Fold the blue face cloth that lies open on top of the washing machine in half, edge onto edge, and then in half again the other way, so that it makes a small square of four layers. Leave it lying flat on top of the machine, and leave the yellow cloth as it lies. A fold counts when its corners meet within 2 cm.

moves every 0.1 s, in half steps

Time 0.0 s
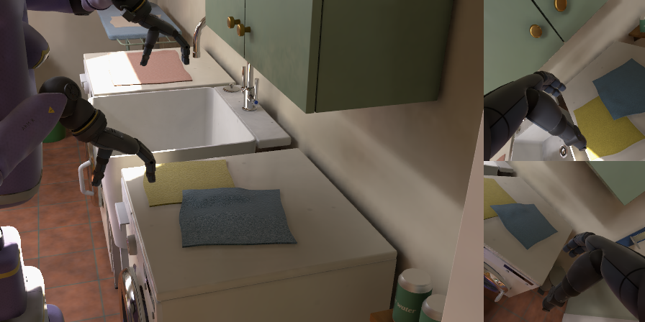C525 R443631506499600500595501530083t517489604i526592607m507592607e387601433 L452602608500600500404500471083t517511604i526408607m507408607e389575665

R498498501t500501500i500499500m500499500 L497498502
R514500512500502500500t500511501i500488500m500488500
R538506534500506500500
R559510554502508499500t500515501i500489500m500489500 L498498501
R570512566502508499500t500506500i500491500m500491500
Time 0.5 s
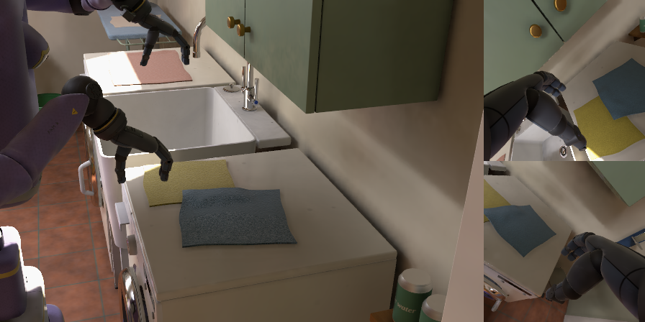C525 R453633515499600500597501526062t517502606i526580607m507580607e395608442 L452602608500600500404500471083t517511604i526408607m507408607e389575665

R574514568499510498500t500506500i500495500m500495500
R575516569499510498500i500495500m500495500
R574516568502510499500t500506500i500498500m500499500
R574518568502510499500t500512500i500494500m500497500
R573520566502510499500t500501500i500499500m500499500
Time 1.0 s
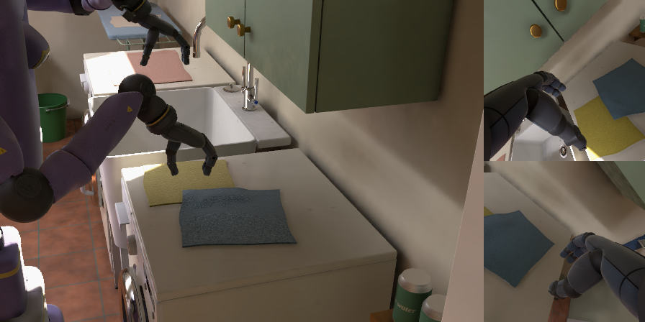C525 R475639533499600500599501517047t517511606i526573607m507573607e410618467 L452602608500600500404500471083t517511604i526408607m507408607e389575665

R573520566502508499500
R570520561500508497500t500494500
R563520556500508497500
R557520550502508499500
R551518545502508499500
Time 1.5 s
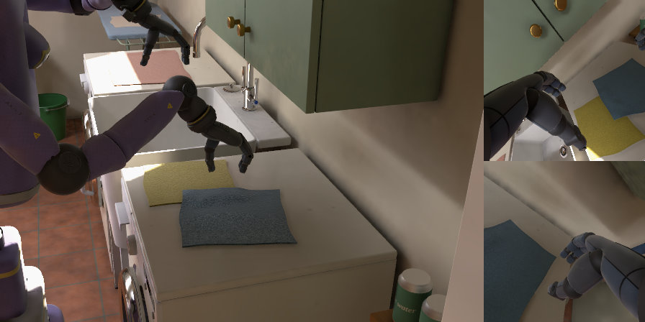C525 R493645549500600500600500510051t517507606i526574607m507574607e420617488 L452602609500600500404500471083t517511604i526408607m507408607e389575665

R535512529
R512504511
R500500500
hold
hold
hold
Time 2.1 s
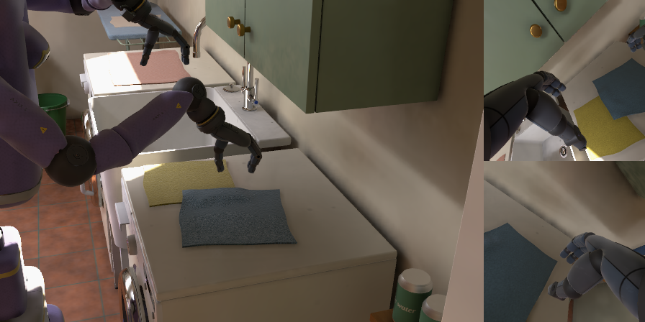C525 R496646551500600500600500508052t517506606i526574607m507574607e422615494 L452602609500600500404500471083t517511604i526408607m507408607e389575665

hold
R496496498
hold
hold
hold
R497500500 L497502500e500514497
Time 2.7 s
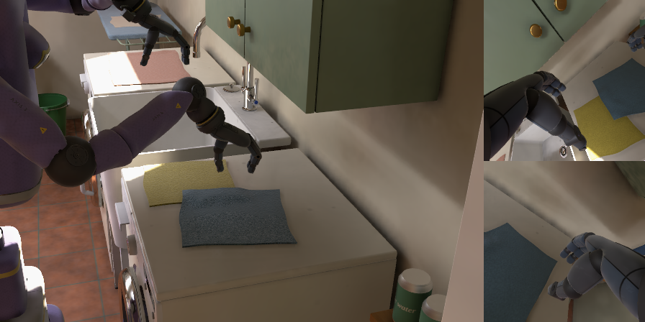C525 R496646551500600500600500508052t517506606i526574607m507574607e422616493 L452602609500600500404500471083t517511604i526408607m507408607e389575665

R497512500e498520511 L497514500e501540492
R499528498e493540517 L499528498e504564488
R497542500e491552519 L499542498e504576488
R499550498e490556517 L497552500e501582487
R497546500500500500500e493552515 L497546500e502572489
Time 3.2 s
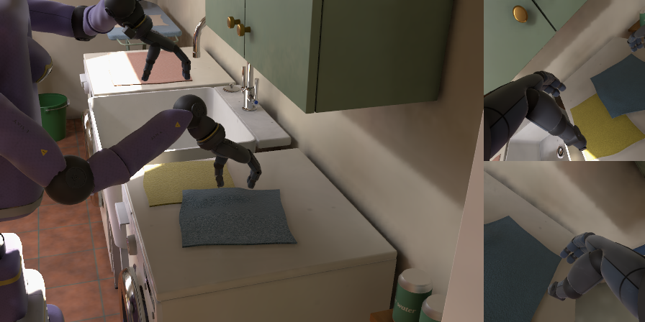C525 R496657551500600500600500508052t517506606i526574607m507574607e420626496 L452613609499600500404499471083t517511604i526408607m507408607e389592662

R497538500e498546511 L497538500e504562492
R497536500e500546510 L497536500e504558492
R497536500e500546510 L496538498e506558491
R497536500e500546510 L497536500e506556491
R499536498e501546512 L497536500e506558491
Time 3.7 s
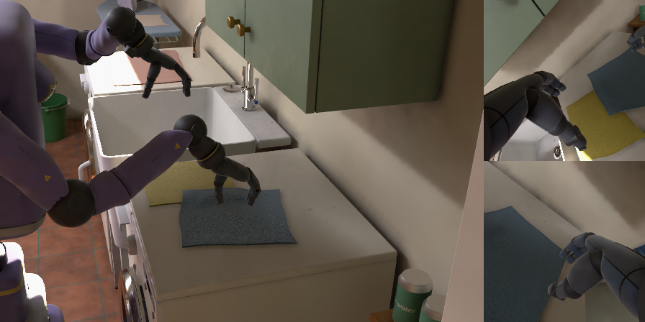C525 R496668551500600500600500508052t517506606i526574607m507574607e419640498 L452624609500600500404500471083t517511604i526408607m507408607e390608660

R499536498e499548513 L497536500e505560489
R497536500e499548513 L497536500e506562488
R496532501e500548514 L497532500e507562485
R497520500e501544516 L497522500e510556483
Re500524514 L496508498e507536483
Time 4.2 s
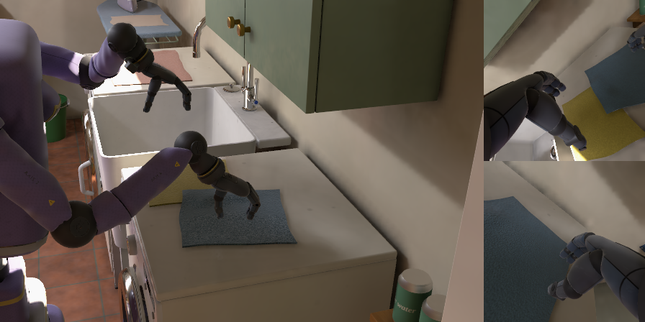C525 R496676551500600500600500508052t517506606i526574607m507574607e418653501 L452632609500600500404499471083t517511604i526408607m507408607e392625657

Le502514489
hold
hold
hold
R500514500e505498494
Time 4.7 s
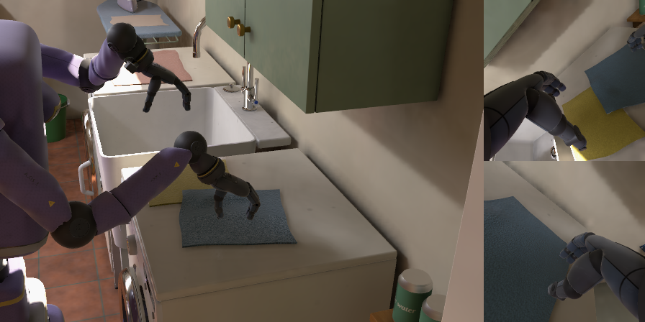C525 R496676551500600500600500508052t517506606i526574607m507574607e418654502 L452632608500600500404500471083t517511604i526408607m507408607e392627656

R500530500500502500500e507496485
R499538498e502500489
R499536498
R500532500
R498524501499500498500
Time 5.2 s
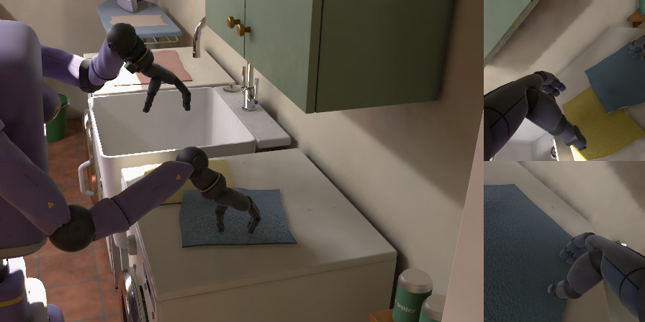C525 R497686551500600500600500508052t517506606i526574607m507574607e417654500 L452632608500600500404500471083t517511604i526408607m507408607e392627656

R497512500
R497502500500500500500
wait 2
R497502500
R497504500
R497504500
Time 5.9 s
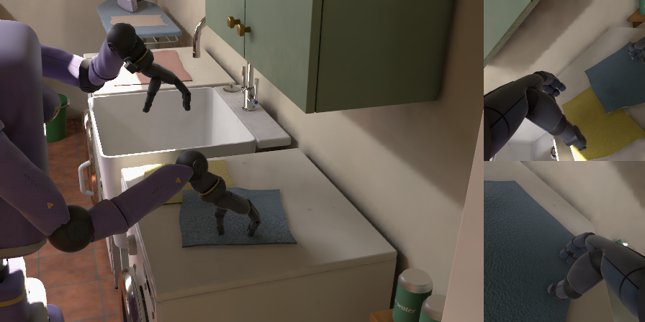C525 R496687551500600500600500508052t517506606i526574607m507574607e417655500 L452632608500600500404500471083t517511604i526408607m507408607e392627656

Rm500501500
hold
Ri500501500
R497504500
R497508500
R497510500t500501500
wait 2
R496508483498496501500
R493506466498494501500t501501500m500502500
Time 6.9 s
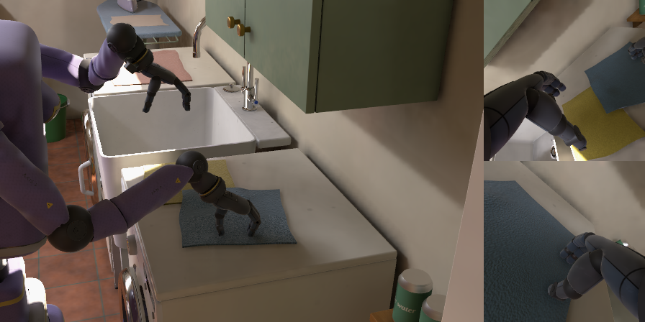C525 R497688551501600500600499509052t517506605i526574606m507574606e416655499 L452632609500600500404500471083t517511604i526408607m507408607e392627656

R492506454500494500500t500501500i500501500
R493506451500492500500
R493506451498492501500
R493506451498492501500t498500500
R492506450498492501500
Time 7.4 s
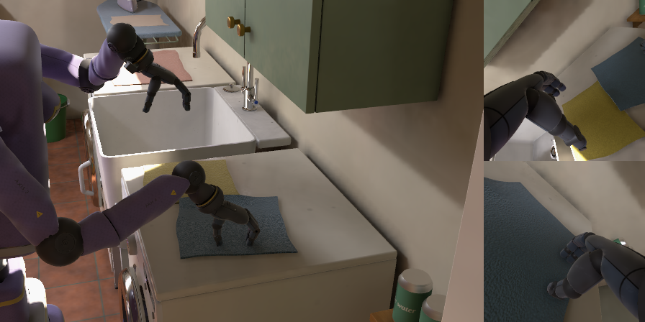C525 R495688539501600500599499515052t518507605i526575606m507575606e414656489 L452632609500600500404500471083t517511604i526408607m507408607e392627656

R492504450498492501500t497499500m500499500
R492504457500492500500i500499500
R492502464500494500500
R494482477498496501500
R498462494
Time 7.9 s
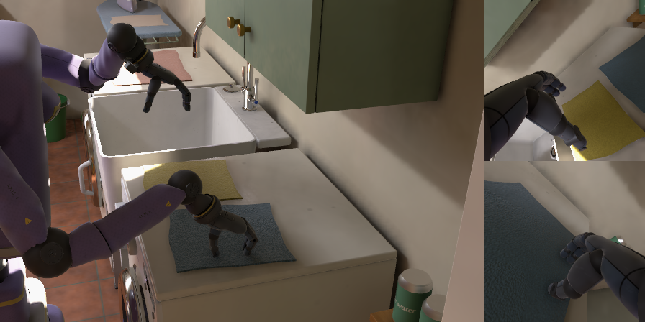C525 R494687530500600499598500521052t516507605i526574606m507574606e412655480 L452632608500600500404500471083t517511604i526408607m507408607e392627656

R511446512
R521446530t501500500
R536460551
R547476564
R551490567501500502500
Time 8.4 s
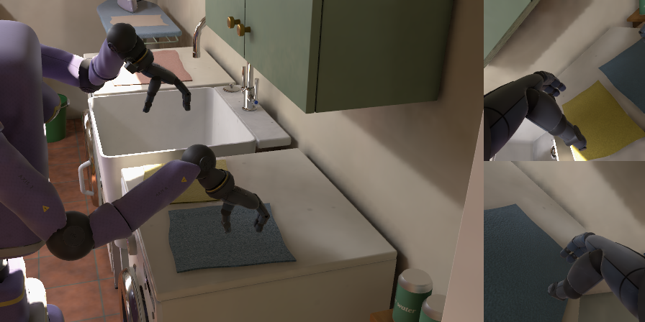C525 R502676539500600499598500521052t516507605i526574606m507574606e422650490 L452632608500600500404500471083t517511604i526408607m507408607e392627656

R549502563500500503500
R542512556500500503500
R537518550500498503500
R533522543501498504500
R527522535500500503500
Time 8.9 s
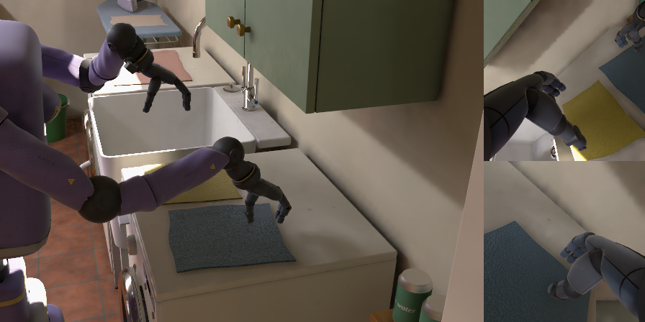C525 R514680554496600499597505522052t517507605i526574606m507574606e431640507 L452632608500600500404500471083t517511604i526408607m507408607e392627656

R512514521
R502502506500500500500
hold
hold
R497498500
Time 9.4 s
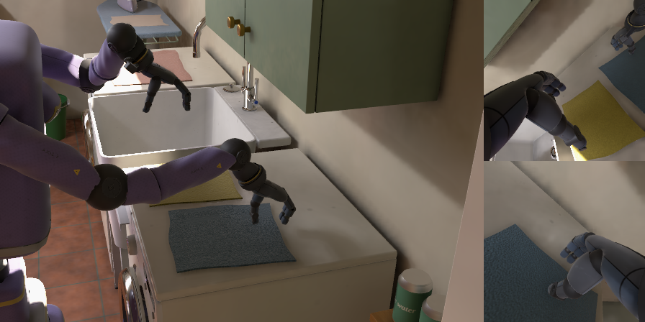C525 R516682556495600498597505522052t517507605i526574606m507574606e432637511 L452632608500600500404500471083t517511604i526408607m507408607e392627656

hold
R498506497500502500500
R500520493500508500500
R500532493500508500500
R498530497
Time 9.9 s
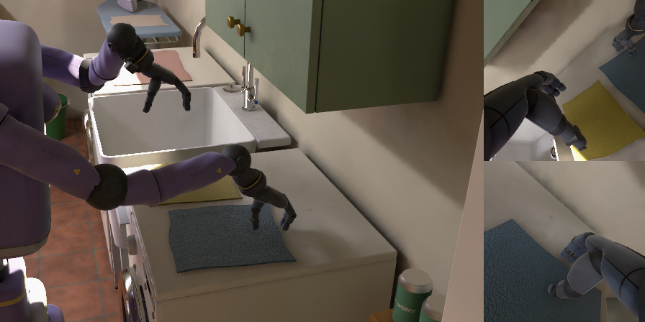C525 R517686555495600499598505519052t517507605i526574606m507574606e432638511 L452632608500600500404500471083t517511604i526408607m507408607e392627656

R497520500500502500500
R494514499
hold
hold
Ri500502501m500502501
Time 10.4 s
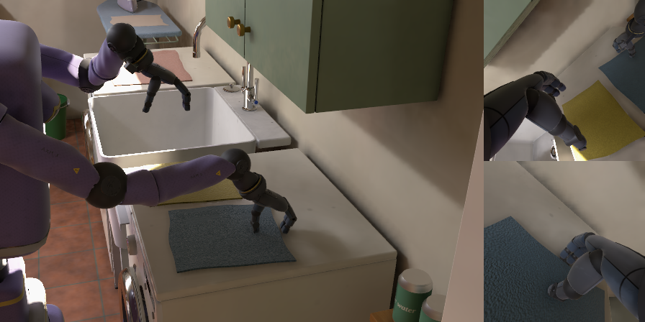C525 R517688555496600499598504517052t516505605i526573606m507573606e432637512 L451632608500600500404500471083t517511604i526408607m507408607e392627656

R493510497t501513501i500488501m500488501
R493506497t501513500
R493506497i500488500m500488500
Rt500510499i500487499m500487499
Rt500510500i500488500m500488500
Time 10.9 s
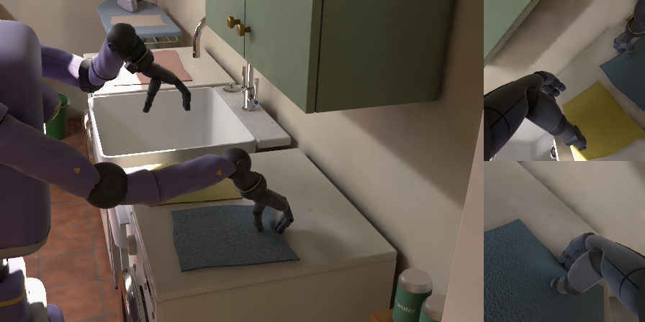C525 R517688556495600499598505518026t517516606i526558607m507558607e432637512 L452632609500600500404500471083t517511604i526408607m507408607e392627656

Rt500510500i500495500m500495500
Rt500508500i500495500m500495500
Rt501511497i500492497m500495498
Rt502521494i500485494m500490497
Rt503528489i500480490m500488495
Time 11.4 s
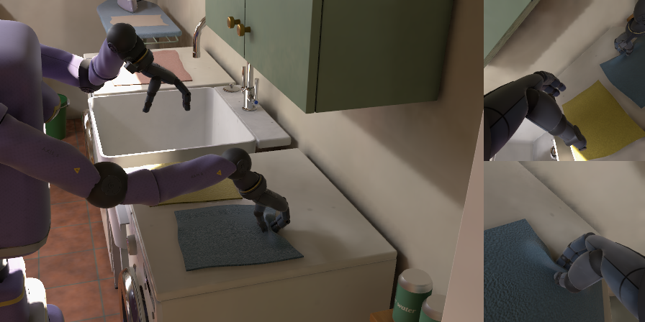C525 R517688555494600499598506518002t517529604i526547605m507547605e432637512 L452632609500600500404500471083t517511604i526408607m507408607e392627656

Ri500484492m500492497
Rt502519492i500486493
Rt502517494i500488495m500495499
Rt502514495i500489495
Rt501511497i500491497m500496499
Rt501507499i500493498m500497500
R495504496t501505499i500495499m500498500
R492494496499500498500t500503500i500496499m500498500
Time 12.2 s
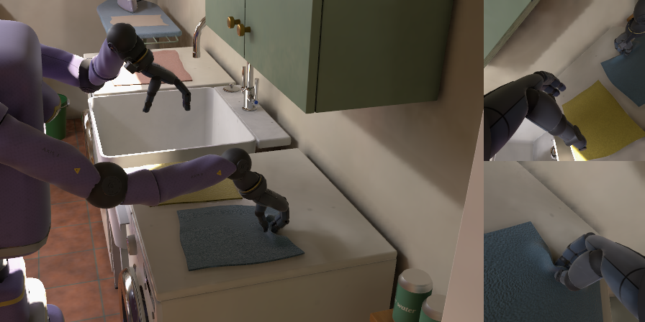C525 R517688556495600499598505518001t517529605i526545606m507545606e432637512 L452632609500600500404500471083t517511604i526408607m507408607e392627656

R487474495499500496500t500502500i500497499
R481456494501500494500t500501500
R473446492501500492500i500498500m500499500
R462450490501500492500t500501500
R448458488503500493500e479530459
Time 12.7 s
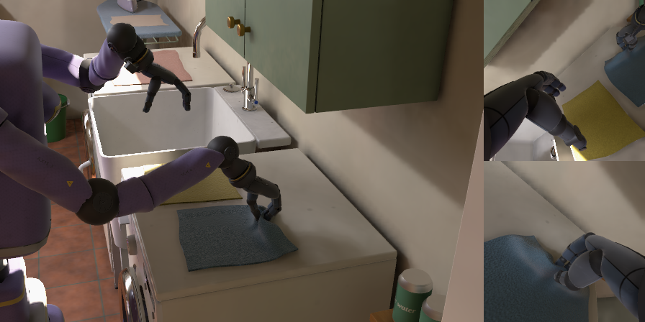C525 R513679554500600499598500517002t517528605i526545606m507545606e428644505 L452632608500600500404500471083t517511604i526408607m507408607e392627656

R437468483501500494500
R430480480500500493500
R427494480501500487500
R427508480503500481500
R430520480504500475500
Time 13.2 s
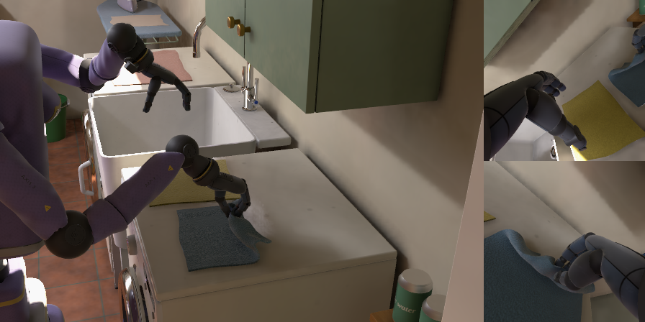C525 R494675550512599501598488517002t517527606i526545607m507545607e415655492 L452632608500600500404500471083t517511604i526408607m507408607e392627656

R437526483506500474500
R448528488504500475500t500501500
R460530491504500478500
R473524497503500483500
R487510499501500492500
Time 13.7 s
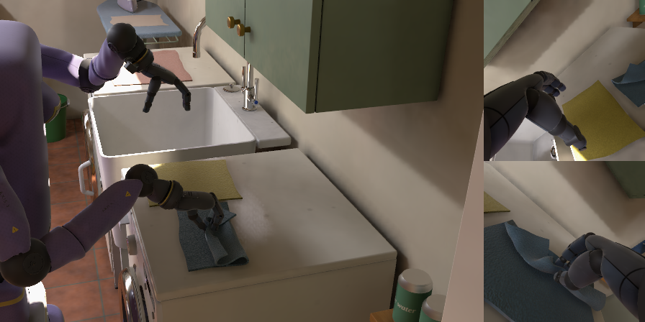C525 R482682547533594505593467517003t516527606i526545607m507545607e398663483 L452632608500600500404500471083t517511604i526408607m507408607e392627656

hold
hold
hold
hold
R497496500
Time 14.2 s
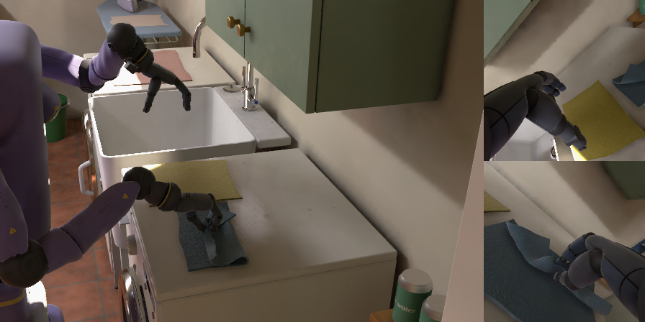C525 R481683547534594506593466517003t516527606i526545607m507545607e398663483 L452632608500600500404500471083t517511604i526408607m507408607e392627656

hold
R497498500
hold
hold
Rt500499500i500502500m500502500
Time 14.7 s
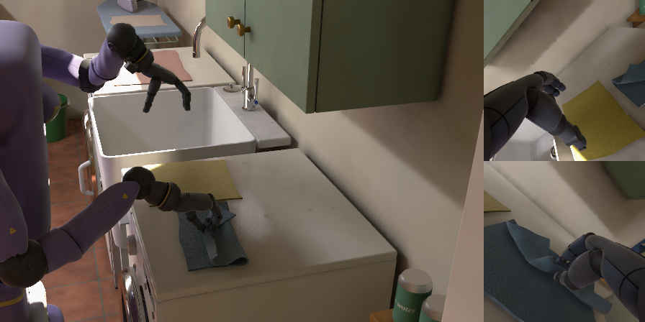C525 R481683547534594506593466517003t516527606i526545607m507545607e398663483 L452632608500600500404500471083t517511604i526408607m507408607e392627656

Rt500491500i500514501m500513501
Rt500482500i500525501m500520501
Rt500481500i500521500m500522500
Ri500518499
Rm500510499
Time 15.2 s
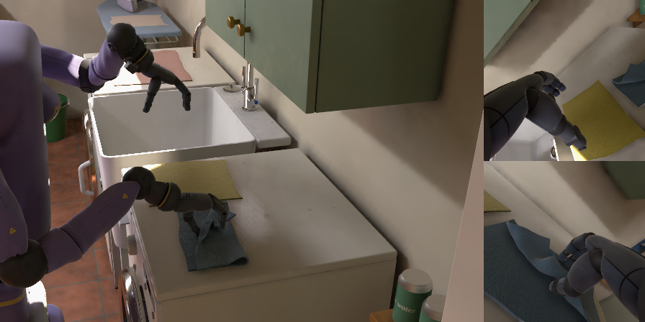C525 R481683547534594506593466517043t516509606i526568607m507568607e398663483 L452632608500600500404500471083t517511604i526408607m507408607e392627656

Rm500506499
hold
hold
hold
R492500499499500506500
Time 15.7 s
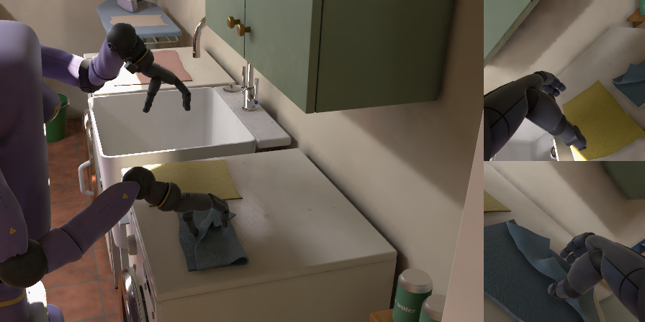C525 R481683547533594506593466517052t516506606i526574607m507574607e398663483 L452632608500600500404500471083t517511604i526408607m507408607e392627656

R478504496497498517500
R468504493494498523500
R463500492494498523500
R457498491497500519500
R450498491497500517500e495500489
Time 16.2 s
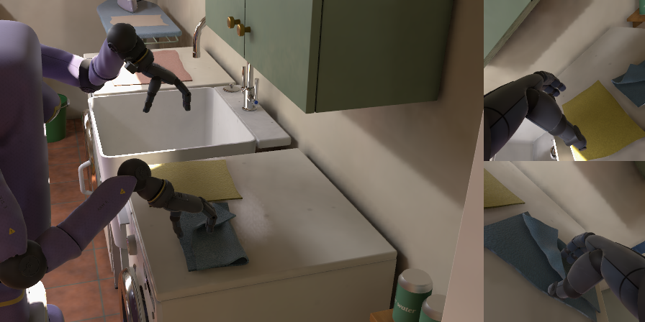C525 R471684545515599503597485518052t516506606i526574607m507574607e398663482 L452632608500600500404500471083t517511604i526408607m507408607e392627656

R447494491496500515500
R446488489496500512500
R461472493499500508500
R488452496
R524450500
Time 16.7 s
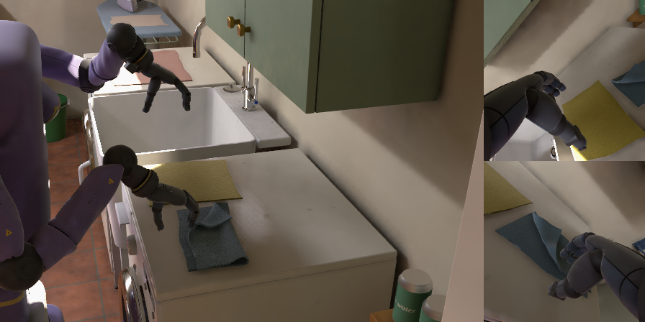C525 R463677543507600501598493518052t516506606i526574607m507574607e397663480 L452632608500600500404500471083t517511604i526408607m507408607e392627656

R557466504
R576482511
R583490518500500497500
R578496528503500493500
R568502538502500489500
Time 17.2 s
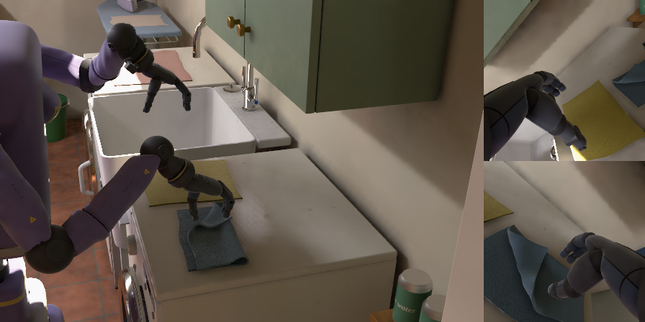C525 R484674548509600501598490518052t516506606i526574607m507574607e409659488 L452632608500600500404500471083t517511604i526408607m507408607e392627656

R556508541502500486500
R547512543504500485500
R531510530504500488500
R512502514
R500498503500500497500
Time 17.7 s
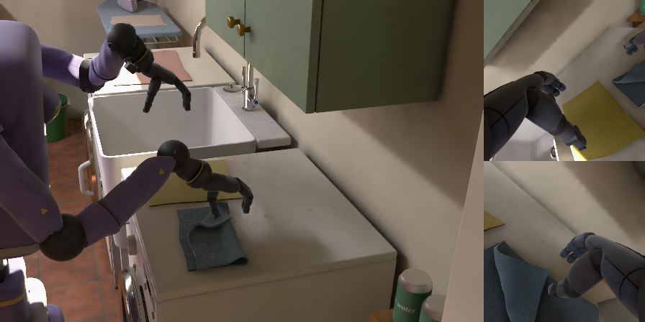C525 R493676556518598503597481518052t516506606i526574607m507574607e413657495 L452632608500600500404500471083t517511604i526408607m507408607e392627656

hold
hold
R499508491
R499524481
R499534481
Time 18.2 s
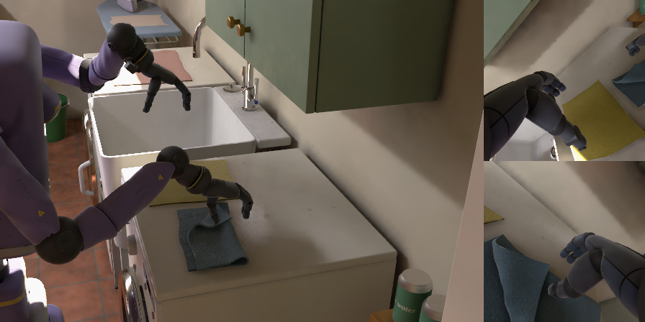C525 R493680553519598503596481518052t516506606i526574607m507574607e412658494 L452632608500600500404500471083t517511604i526408607m507408607e392627656

R500532490
R491522501e496502498
R478504513e494502502
R468492517
R463490521
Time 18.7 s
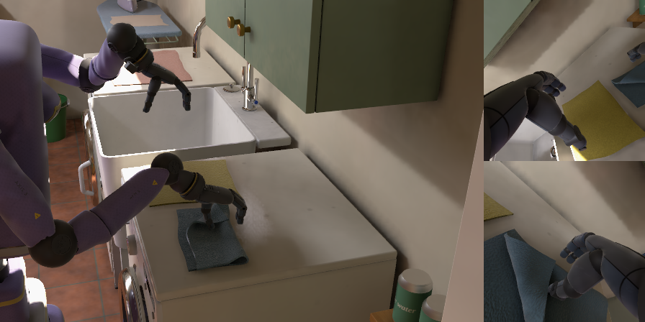C525 R489683555519598503596481518052t516506606i526574607m507574607e409659493 L452632608500600500404500471083t517511604i526408607m507408607e392627656

R462494522
R462494522
R462496522
R459498521
R457498523e489506505
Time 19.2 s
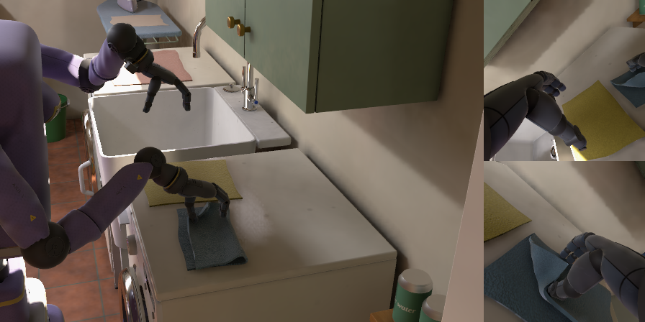C525 R479683562519598503596481518052t516506606i526574607m507574607e404662496 L452632608500600500404500471083t517511604i526408607m507408607e392627656

R457496523e500500497
R457498525e501500502
R459498531e501500512
R459498539e507496517
R462494544e509496523
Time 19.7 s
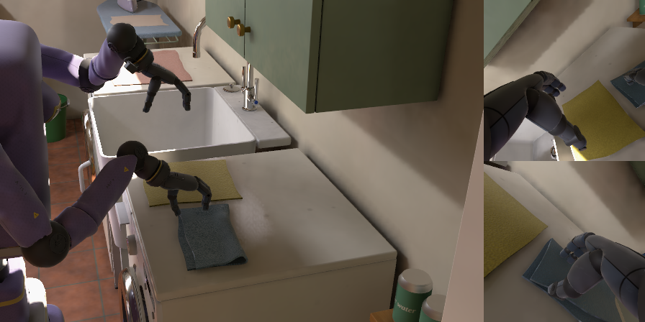C525 R468683571519598503596481518052t516506606i526574607m507574607e404662497 L452632609500600500404500471083t517511604i526408607m507408607e392627656

R466492546500500503500
R467486547499500508500
R481470533498500514500e524484537
R501452509497500519500e551470521
R510456493495500518500e544472511
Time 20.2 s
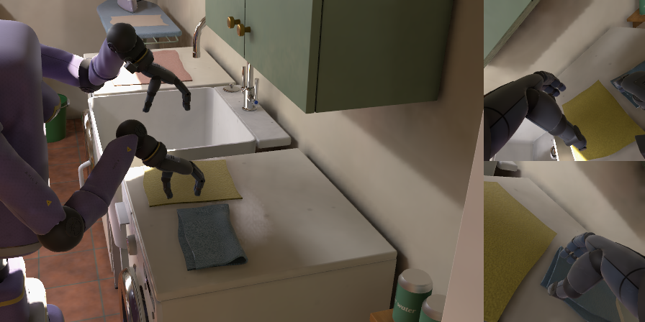C525 R464676578508600501598492518052t516506606i526574607m507574607e409659506 L452632609500600500404500471083t517511604i526408607m507408607e392627656

R505476494
hold
hold
R501498494501500502500
R513496469e512496475
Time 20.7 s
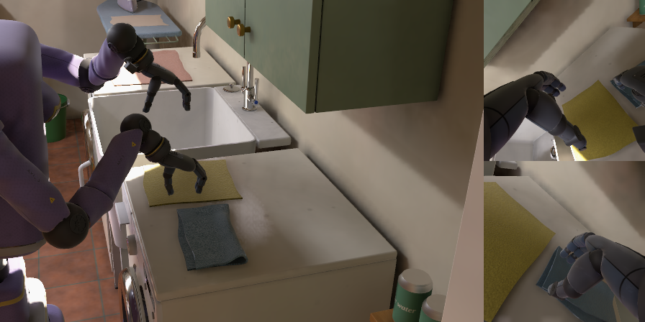C525 R465674577505600501598495518052t516506606i526574607m507574607e412657506 L452632609500600500404500471083t517511604i526408607m507408607e392627656

R525494441500500503500e521492449
R535492422498500504500e520490437
R540490414499500506500
R543492411499500506500
R546494412500500507500
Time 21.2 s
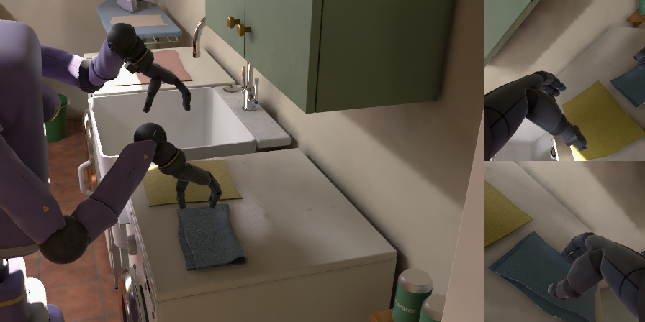C525 R475673555500600500598500518052t516506606i526574607m507574607e415655491 L452632608500600500404500471083t517511604i526408607m507408607e392627656

R546496412499500508500
R547498414499500508500
R546500416499500508500
R544502420499500508500
R543508429497500507500
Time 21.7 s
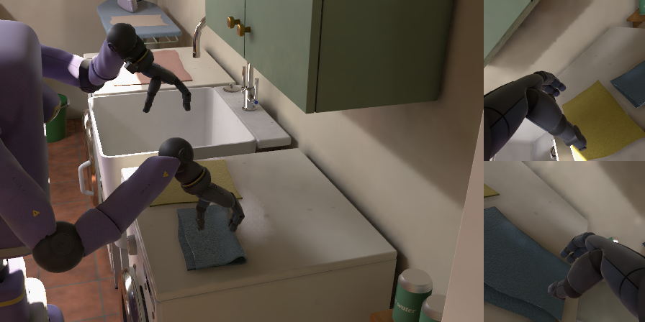C525 R488674532492600499598508518052t516506606i526574607m507574607e418650477 L452632608500600500404500471083t517511604i526408607m507408607e392627656

R538516439497500507500
R525526458497500507500
R510532479e499496491
R496530491
R489522495
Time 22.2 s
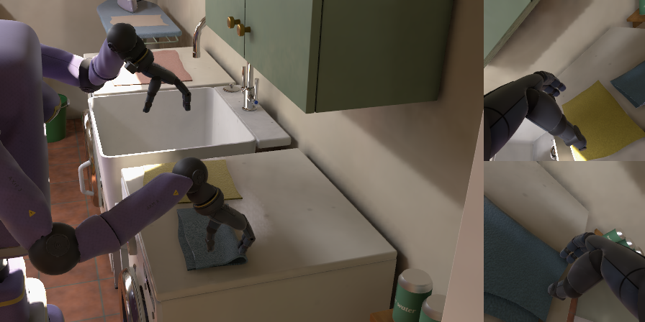C525 R492682524488599497598512518052t516506606i526574607m507574607e418648473 L452632608500600500404500471083t517511604i526408607m507408607e392627656

R486514498
R484508499
R484506499
R486504498
hold
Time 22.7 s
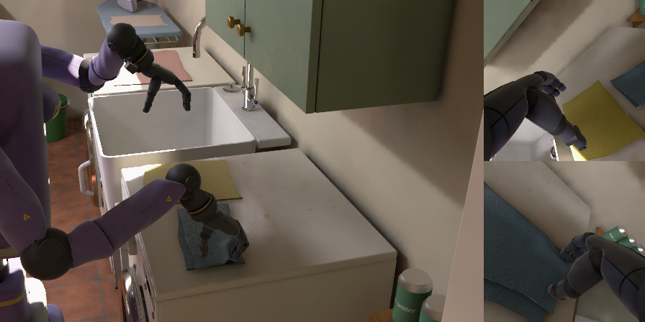C525 R489684523488599497598512518052t516506606i526574607m507574607e415650471 L452632608500600500404500471083t517511604i526408607m507408607e392627656

hold
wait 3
R497498502
hold
hold
hold
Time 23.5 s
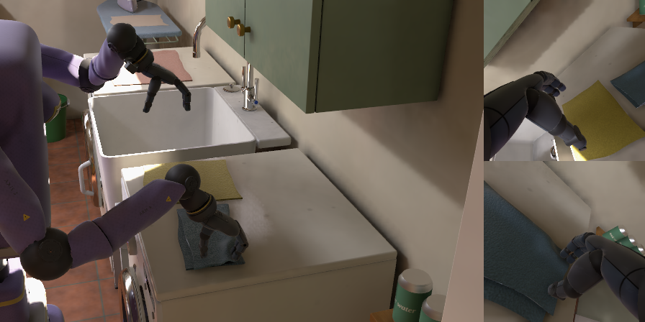C525 R488685523488599497598512518052t516506606i526574607m507574607e414650471 L452632608500600500404500471083t517511604i526408607m507408607e392627656

R483496497
R469496495
R464496494
R463498492
R463498492
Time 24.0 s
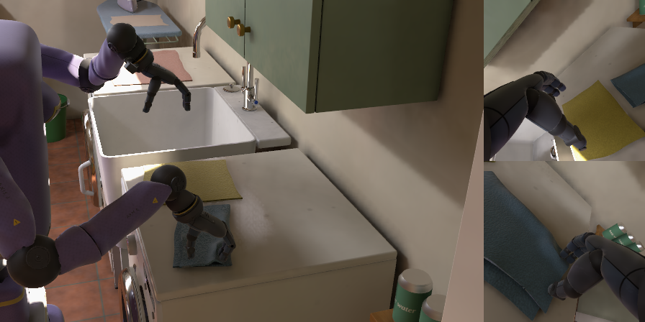C525 R481685522488599497598512518052t516506606i526574607m507574607e410651467 L452632608500600500404500471083t517511604i526408607m507408607e392627656

R462498495
R462498495
R464498494
R467498494
R469498495
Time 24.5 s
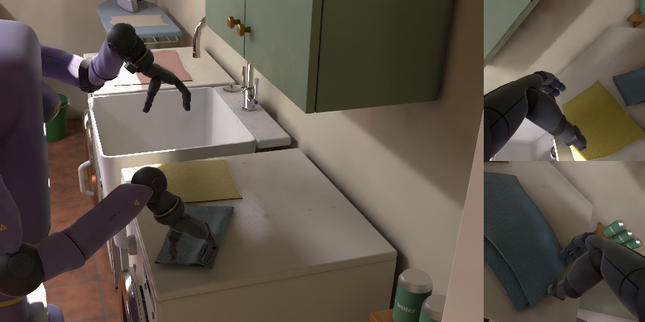C525 R471685520488599497598512518052t516506606i526574607m507574607e404652462 L452632608500600500404500471083t517511604i526408607m507408607e392627656

R481498497
R492496499
hold
hold
R498500501
R498504501
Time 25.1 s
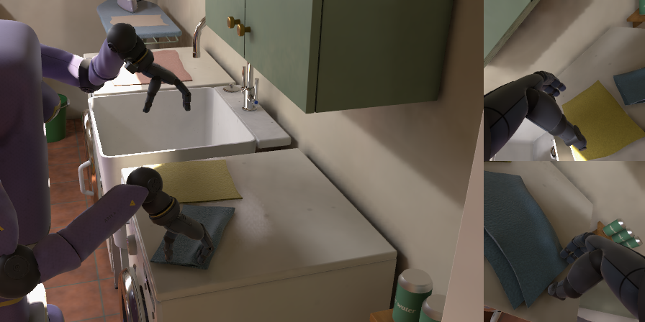C525 R470685520488599497598512518052t516506606i526574607m507574607e403652461 L452632608500600500404500471083t517511604i526408607m507408607e392627656

R498504501
R500504500500498500500
R513502501500490500500
R526500502500484500500
R534498500500480500500
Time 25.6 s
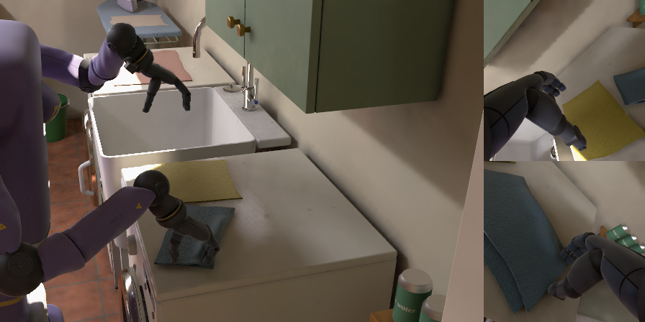C525 R474686520488599497596512526051t516506606i526573606m507573606e404651461 L452632608500600500404500471083t517511604i526408607m507408607e392627656

R536498499500478500500i500501500
R538498498500476500500
R536498499500478500500
R534498500500480500500i500502500m500502500
R528496502500484500500
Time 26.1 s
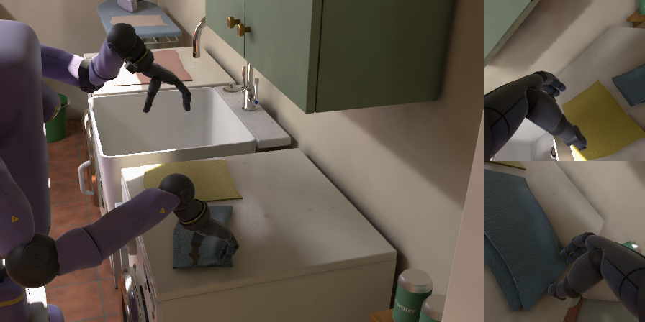C525 R484686520489599494588512545052t516506606i526574606m507574606e412647463 L452632608500600500404500471083t517511604i526408607m507408607e392627656

R514482502500490500500
R503466500500496497500
R497454500503496493500
R496454501504494492500i500499500m500499500
R496470501503494493500
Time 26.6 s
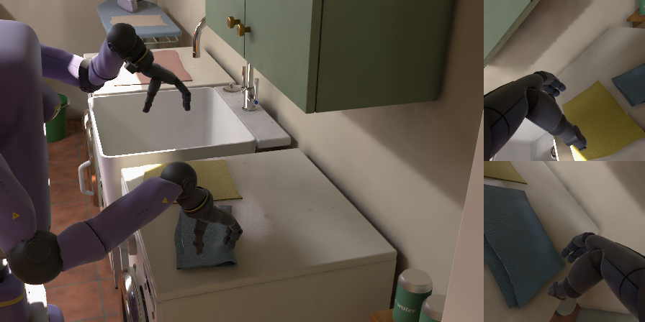C525 R485677520493600496586508550053t516506606i526575606m507575606e414645461 L452632608500600500404500471083t517511604i526408607m507408607e392627656

R497488502
hold
hold
R492496523500486500500
R484494548501470502500
R482492559500464503500
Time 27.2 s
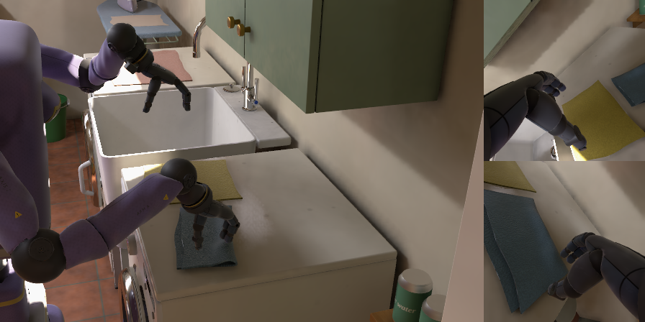C525 R484677525494600495580507560052t516506606i526574606m507574606e415644463 L452632608500600500404500471083t517511604i526408607m507408607e392627656

R482494559498464501500
R482494559498462501500
R482494559498462501500
R484494560500464500500
R482494559500464500500
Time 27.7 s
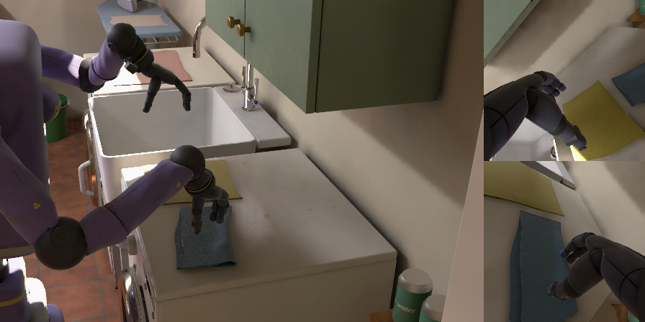C525 R481676539495600492557509582052t516506606i526574606m507574606e422644472 L452632608500600500404500471083t517511604i526408607m507408607e392627656

R482494559497462500500
R482496559497462500500
R484496560498464501500
R482496561498464501500
R480496563500464500500
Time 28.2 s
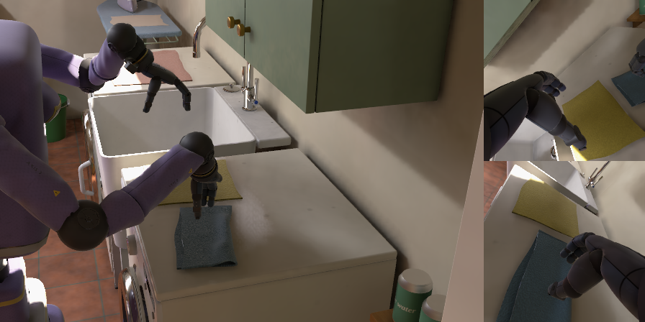C525 R477675555497599489525511596052t516506606i526574606m507574606e428642484 L452632608500600500404500471083t517511604i526408607m507408607e392627656

R483496566500464500500
R483496573497466500500
R481500577497468500500
R486522556500480500500
R492544527
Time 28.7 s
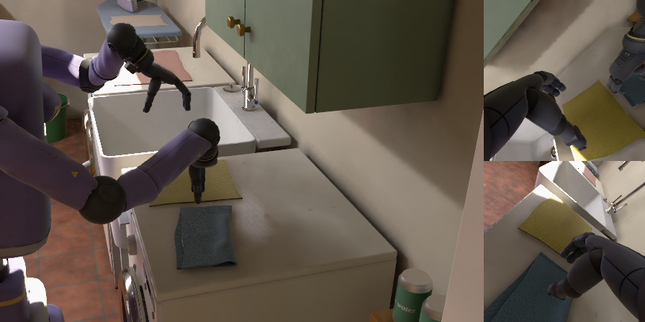C525 R473676574501599487494513599052t516506606i526574606m507574606e432639501 L452632609500600500404500471083t517511604i526408607m507408607e392627656

R497534507
R498510501
hold
hold
R498514494
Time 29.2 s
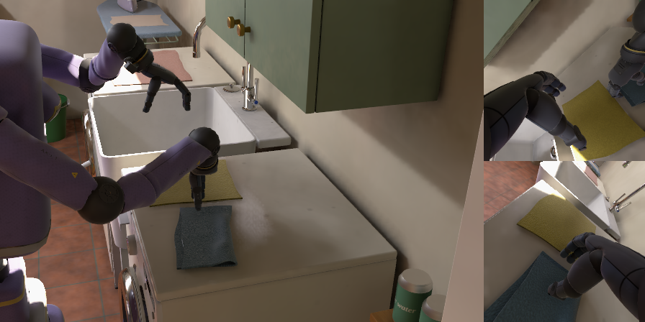C525 R473682576501599488493512599052t516506606i526574606m507574606e431640502 L452632608500600500404500471083t517511604i526408607m507408607e392627656

R500530490500502500500
R500532493
R499526498
R497514500
hold
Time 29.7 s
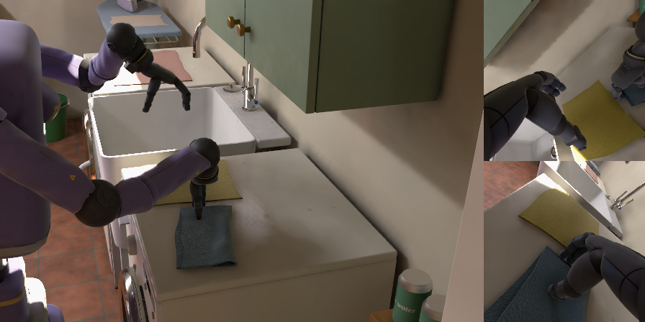C525 R473688576501599489494511599051t516506606i526572606m507572606e430642502 L451632608500600500404500471083t517511604i526408607m507408607e392627656

R498510497497502500500i500502501m500502501
hold
Ri500503501m500503501
Rt501505500i500495501m500495501
Rt501511500i500488501m500488501
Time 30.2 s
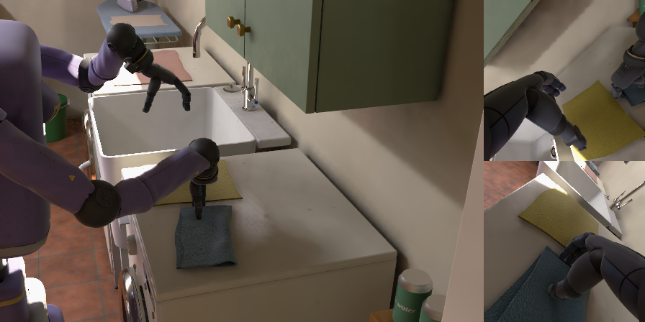C525 R473688576501599489495511599049t516507606i526571607m507571607e430642502 L451632608500600500404500471083t517511604i526408607m507408607e392627656

Ri500488500m500488500
Rt500511500i500488500m500488500
Rt500510500i500494500m500494500
Rt500510500i500495500m500495500
Rt500511499i500495500m500495500
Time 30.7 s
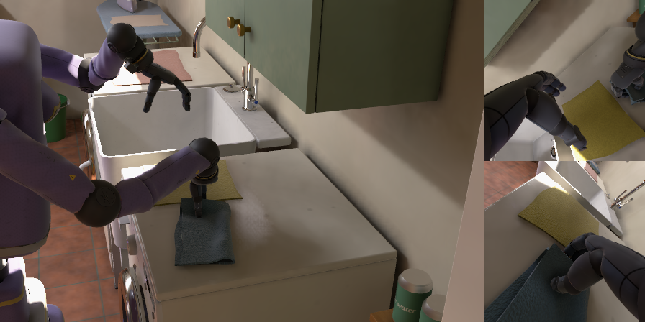C525 R473688576501599488495512599026t517516606i526558607m507558607e430642502 L451632608500600500404500471083t517511604i526408607m507408607e392627656

Rt501510498i500492498m500495499
Rt502522493i500485494m500491497
Rt503530489i500480491m500488496
hold
Rt503522492i500486494
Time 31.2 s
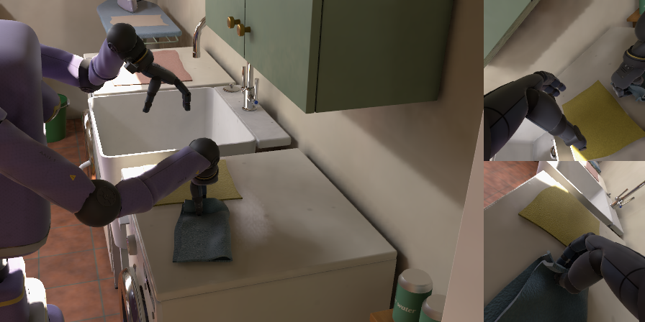C525 R473688575501599487495513599005t517527604i526548604m507548604e430642502 L452632608500600500404500471083t517511604i526408607m507408607e392627656

Rt502519494i500488495m500495499
Rt502515495i500490496
Rt501511498i500492498m500497500
Rt501508499i500494499
R495504496t501504499i500496499m500498500
R496486491503502500500t500504499i500497499m500498500
R495464486506504501500t500503500
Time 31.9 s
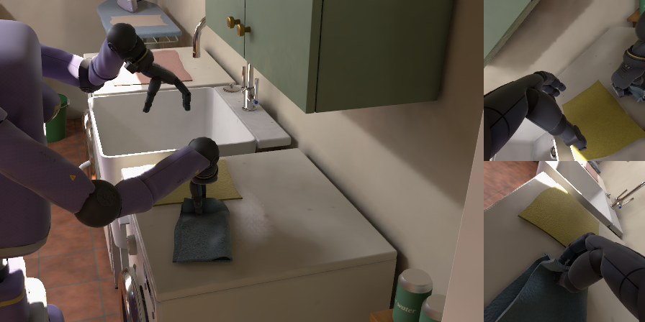C525 R473687575501599488495512599006t517526605i526548606m507548606e430642501 L452632609500600500404500471083t517511604i526408607m507408607e392627656

R496446481511506502500t500502500i500498500
R499438474513504501500m500499500
R499440464513502501500
R501444456513502501500t500502500
R500450444516500501500
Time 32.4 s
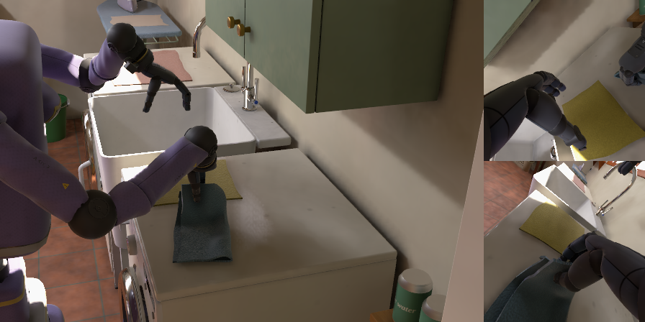C525 R473673567500600499499501600007t516525606i526548607m507548607e430642490 L452632608500600500404500471083t517511604i526408607m507408607e392627656

R500458434517500500500
R501474424520500501500
R502490418523500501500
R502502418524500500500
R501508421522500500500
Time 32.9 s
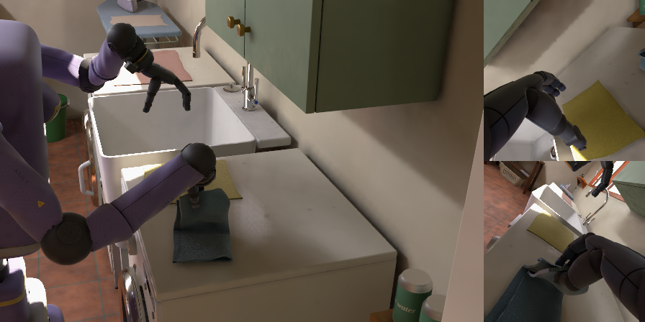C525 R474667548500598519499481598007t516525606i526548607m507548607e422644472 L452632608500600500404500471083t517511604i526408607m507408607e392627656

R502518430520498501500
R500528441520498501500
R499536460516500501500
R498538477510500500500
R499524491
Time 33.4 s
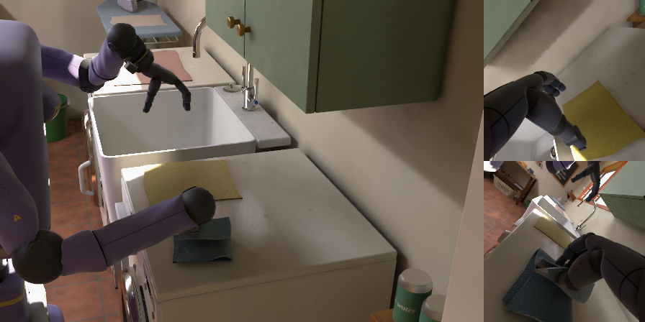C525 R474675534500594534499466594007t516525606i526548607m507548607e414647464 L452632608500600500404500471083t517511604i526408607m507408607e392627656

hold
hold
hold
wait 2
R497496502
R497486510
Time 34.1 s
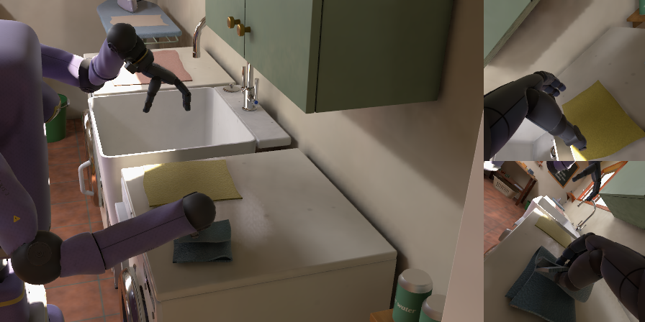C525 R474676534499594534499466594007t516525606i526548607m507548607e413647464 L452632608500600500404500471083t517511604i526408607m507408607e392627656

R497478517
R497484517
R498494514
R497506507
R497514500
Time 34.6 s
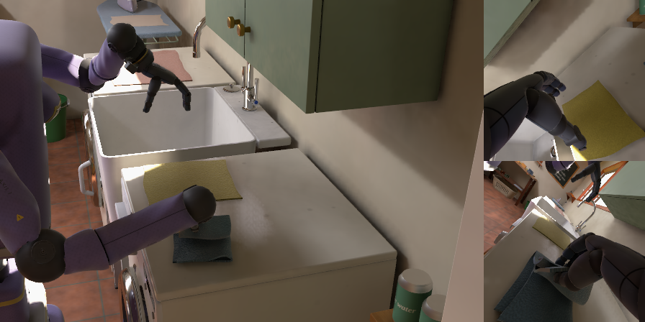C525 R474675537499594534498466594007t516525606i526548607m507548607e414647466 L452632608500600500404500471083t517511604i526408607m507408607e392627656

R498512497
hold
hold
hold
R498496497
R498496494
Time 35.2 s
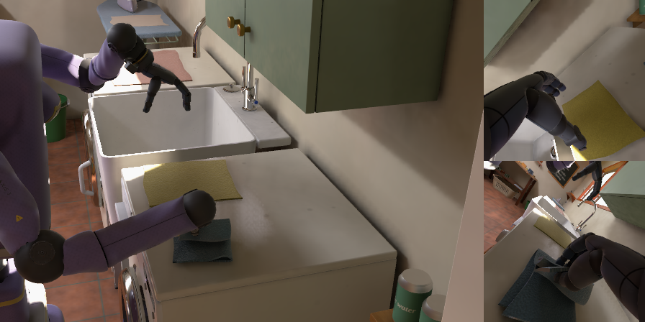C525 R474676537499594534498466594007t516525606i526548607m507548607e414648466 L452632608500600500404500471083t517511604i526408607m507408607e392627656

hold
hold
hold
R497502500497500500500t500501500i500499500m500501500
R497508500494500499500t500497500i500506501m500507501
R498510501494502499500t500493500i500514500m500512500
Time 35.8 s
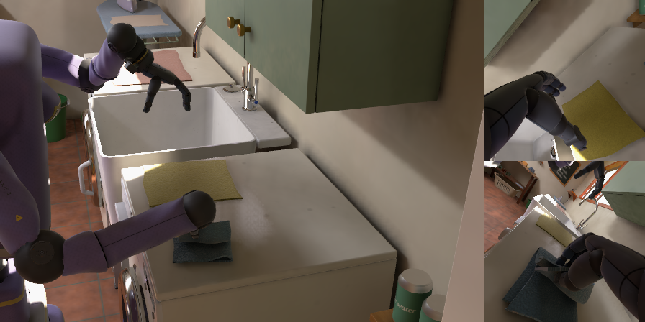C525 R474678536500595532498468595011t516524606i526551607m507551607e414647466 L452632608500600500404500471083t517511604i526408607m507408607e392627656

R498510501494502499500t500492500i500515500m500514500
R497510500496500501500i500511499m500511499
R498510497493500500500
R498510487490500500500
R499506474487500499500
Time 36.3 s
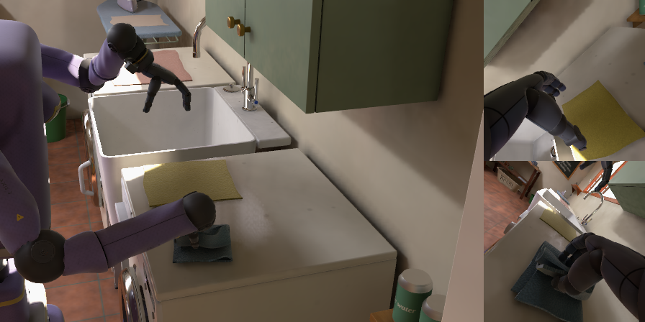C525 R474681534500597525499475597031t516517606i526564606m507564606e414647465 L452632608500600500404500471083t517511604i526408607m507408607e392627656

R499504467486500500500
R498502465487500499500
R498502462487500499500
R498500462487500499500
R500498461490500500500
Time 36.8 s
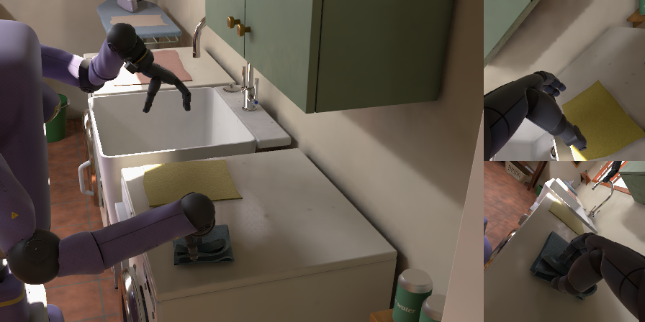C525 R474683523500599513499487599032t516517606i526564606m507564606e414644460 L452632608500600500404500471083t517511604i526408607m507408607e392627656

R497498458493500500500
R498496455494500499500
R498492455
R499472464
R502452482498500501500
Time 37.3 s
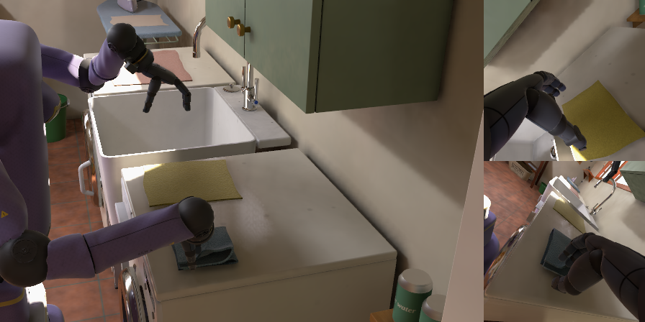C525 R474679512500599510499490599032t516517606i526564606m507564606e412640454 L452632608500600500404500471083t517511604i526408607m507408607e392627656

R513448515496500501500
R528458547490500500500
R542476561488500501500
R550492560490500500500
R548510547492500499500
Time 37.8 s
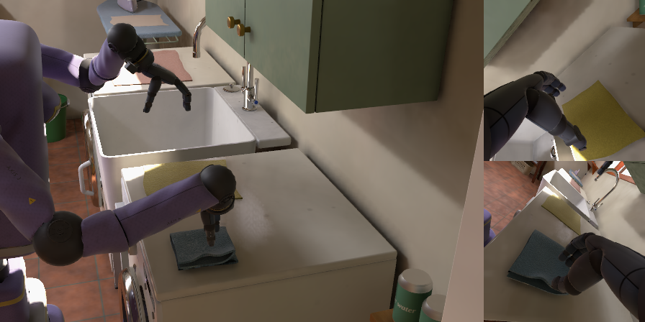C525 R485673524500600502499498600032t516517606i526564606m507564606e424637464 L452632608500600500404500471083t517511604i526408607m507408607e392627656

R539522529494500499500
R524532500497500500500
R512534475499500498500
R503530466
R501520467
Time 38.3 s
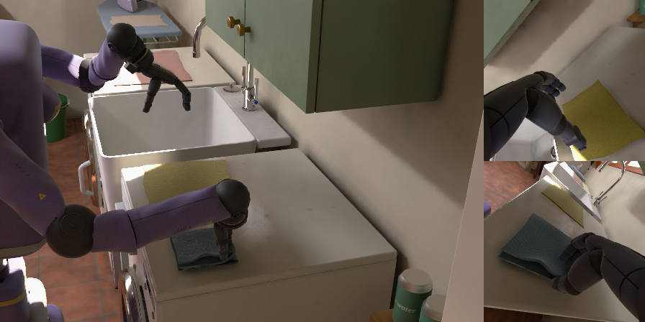C525 R490682521500600500499500600032t516517606i526564606m507564606e427637470 L452632608500600500404500471083t517511604i526408607m507408607e392627656

R499504474
R498484480
R496462488
R497450495
R497464500
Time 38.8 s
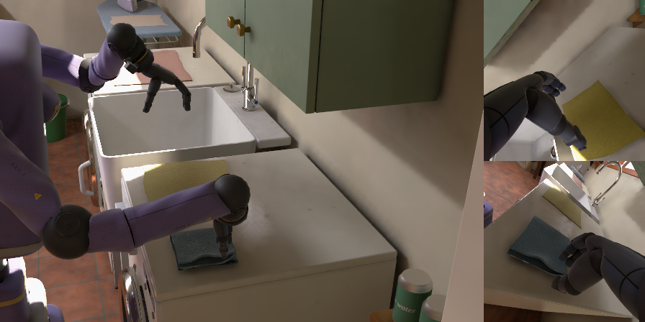C525 R491675517500600500499500600032t516517606i526564606m507564606e427635467 L452632608500600500404500471083t517511604i526408607m507408607e392627656

hold
R496496501
hold
R493494500t501495500i500504500m500504500
R471480493500506500500t501485500i500514500m500514500
R444466486500514500500
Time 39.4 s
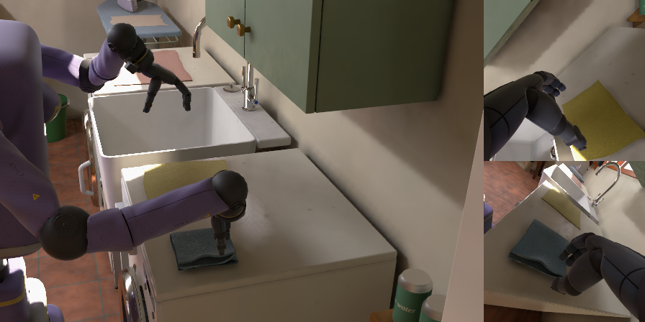C525 R488673516500600500501500600040t517513606i526568607m507568607e425635464 L452632608500600500404500471083t517511604i526408607m507408607e392627656

R422462479500518500500e447496425
R412466479500518500500
R412472479500518500500
R413476480500518500500 L498498501
R416482481501518502500
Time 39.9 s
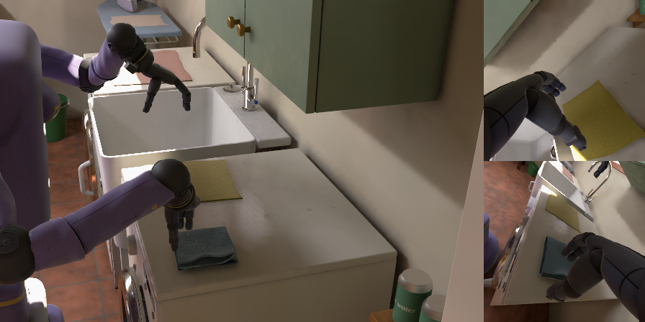C525 R466665511501600499518500598060t517502606i526578606m507578606e408632443 L452632608500600500404500471083t517511604i526408607m507408607e392627656

R419486481501516502500
R424490482498514501500
R430492483498512501500
R452496490500508500500
hold
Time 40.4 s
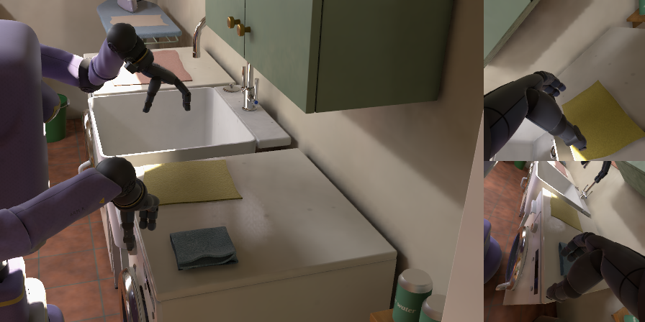C525 R448663506501600499530500595060t517502606i526578606m507578606e394620430 L452632608500600500404500471083t517511604i526408607m507408607e392627656

R496498501
hold
hold
hold
hold
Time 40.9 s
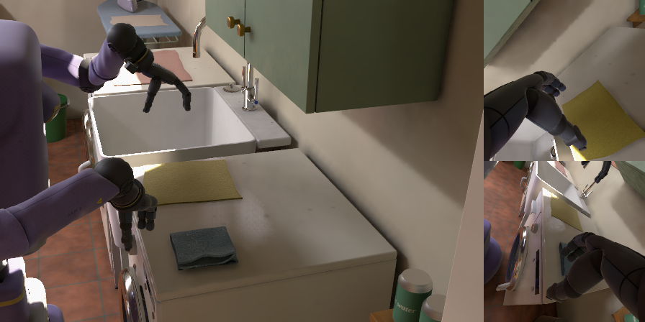C525 R448663506500600500530500595060t517502606i526578606m507578606e394620430 L452632608500600500404500471083t517511604i526408607m507408607e392627656

hold
hold
hold
hold
hold
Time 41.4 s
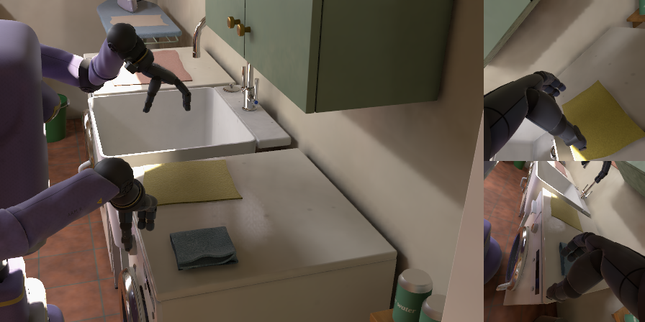C525 R448663506500600500530500595060t517502606i526578606m507578606e394620430 L452632608500600500404500471083t517511604i526408607m507408607e392627656

done
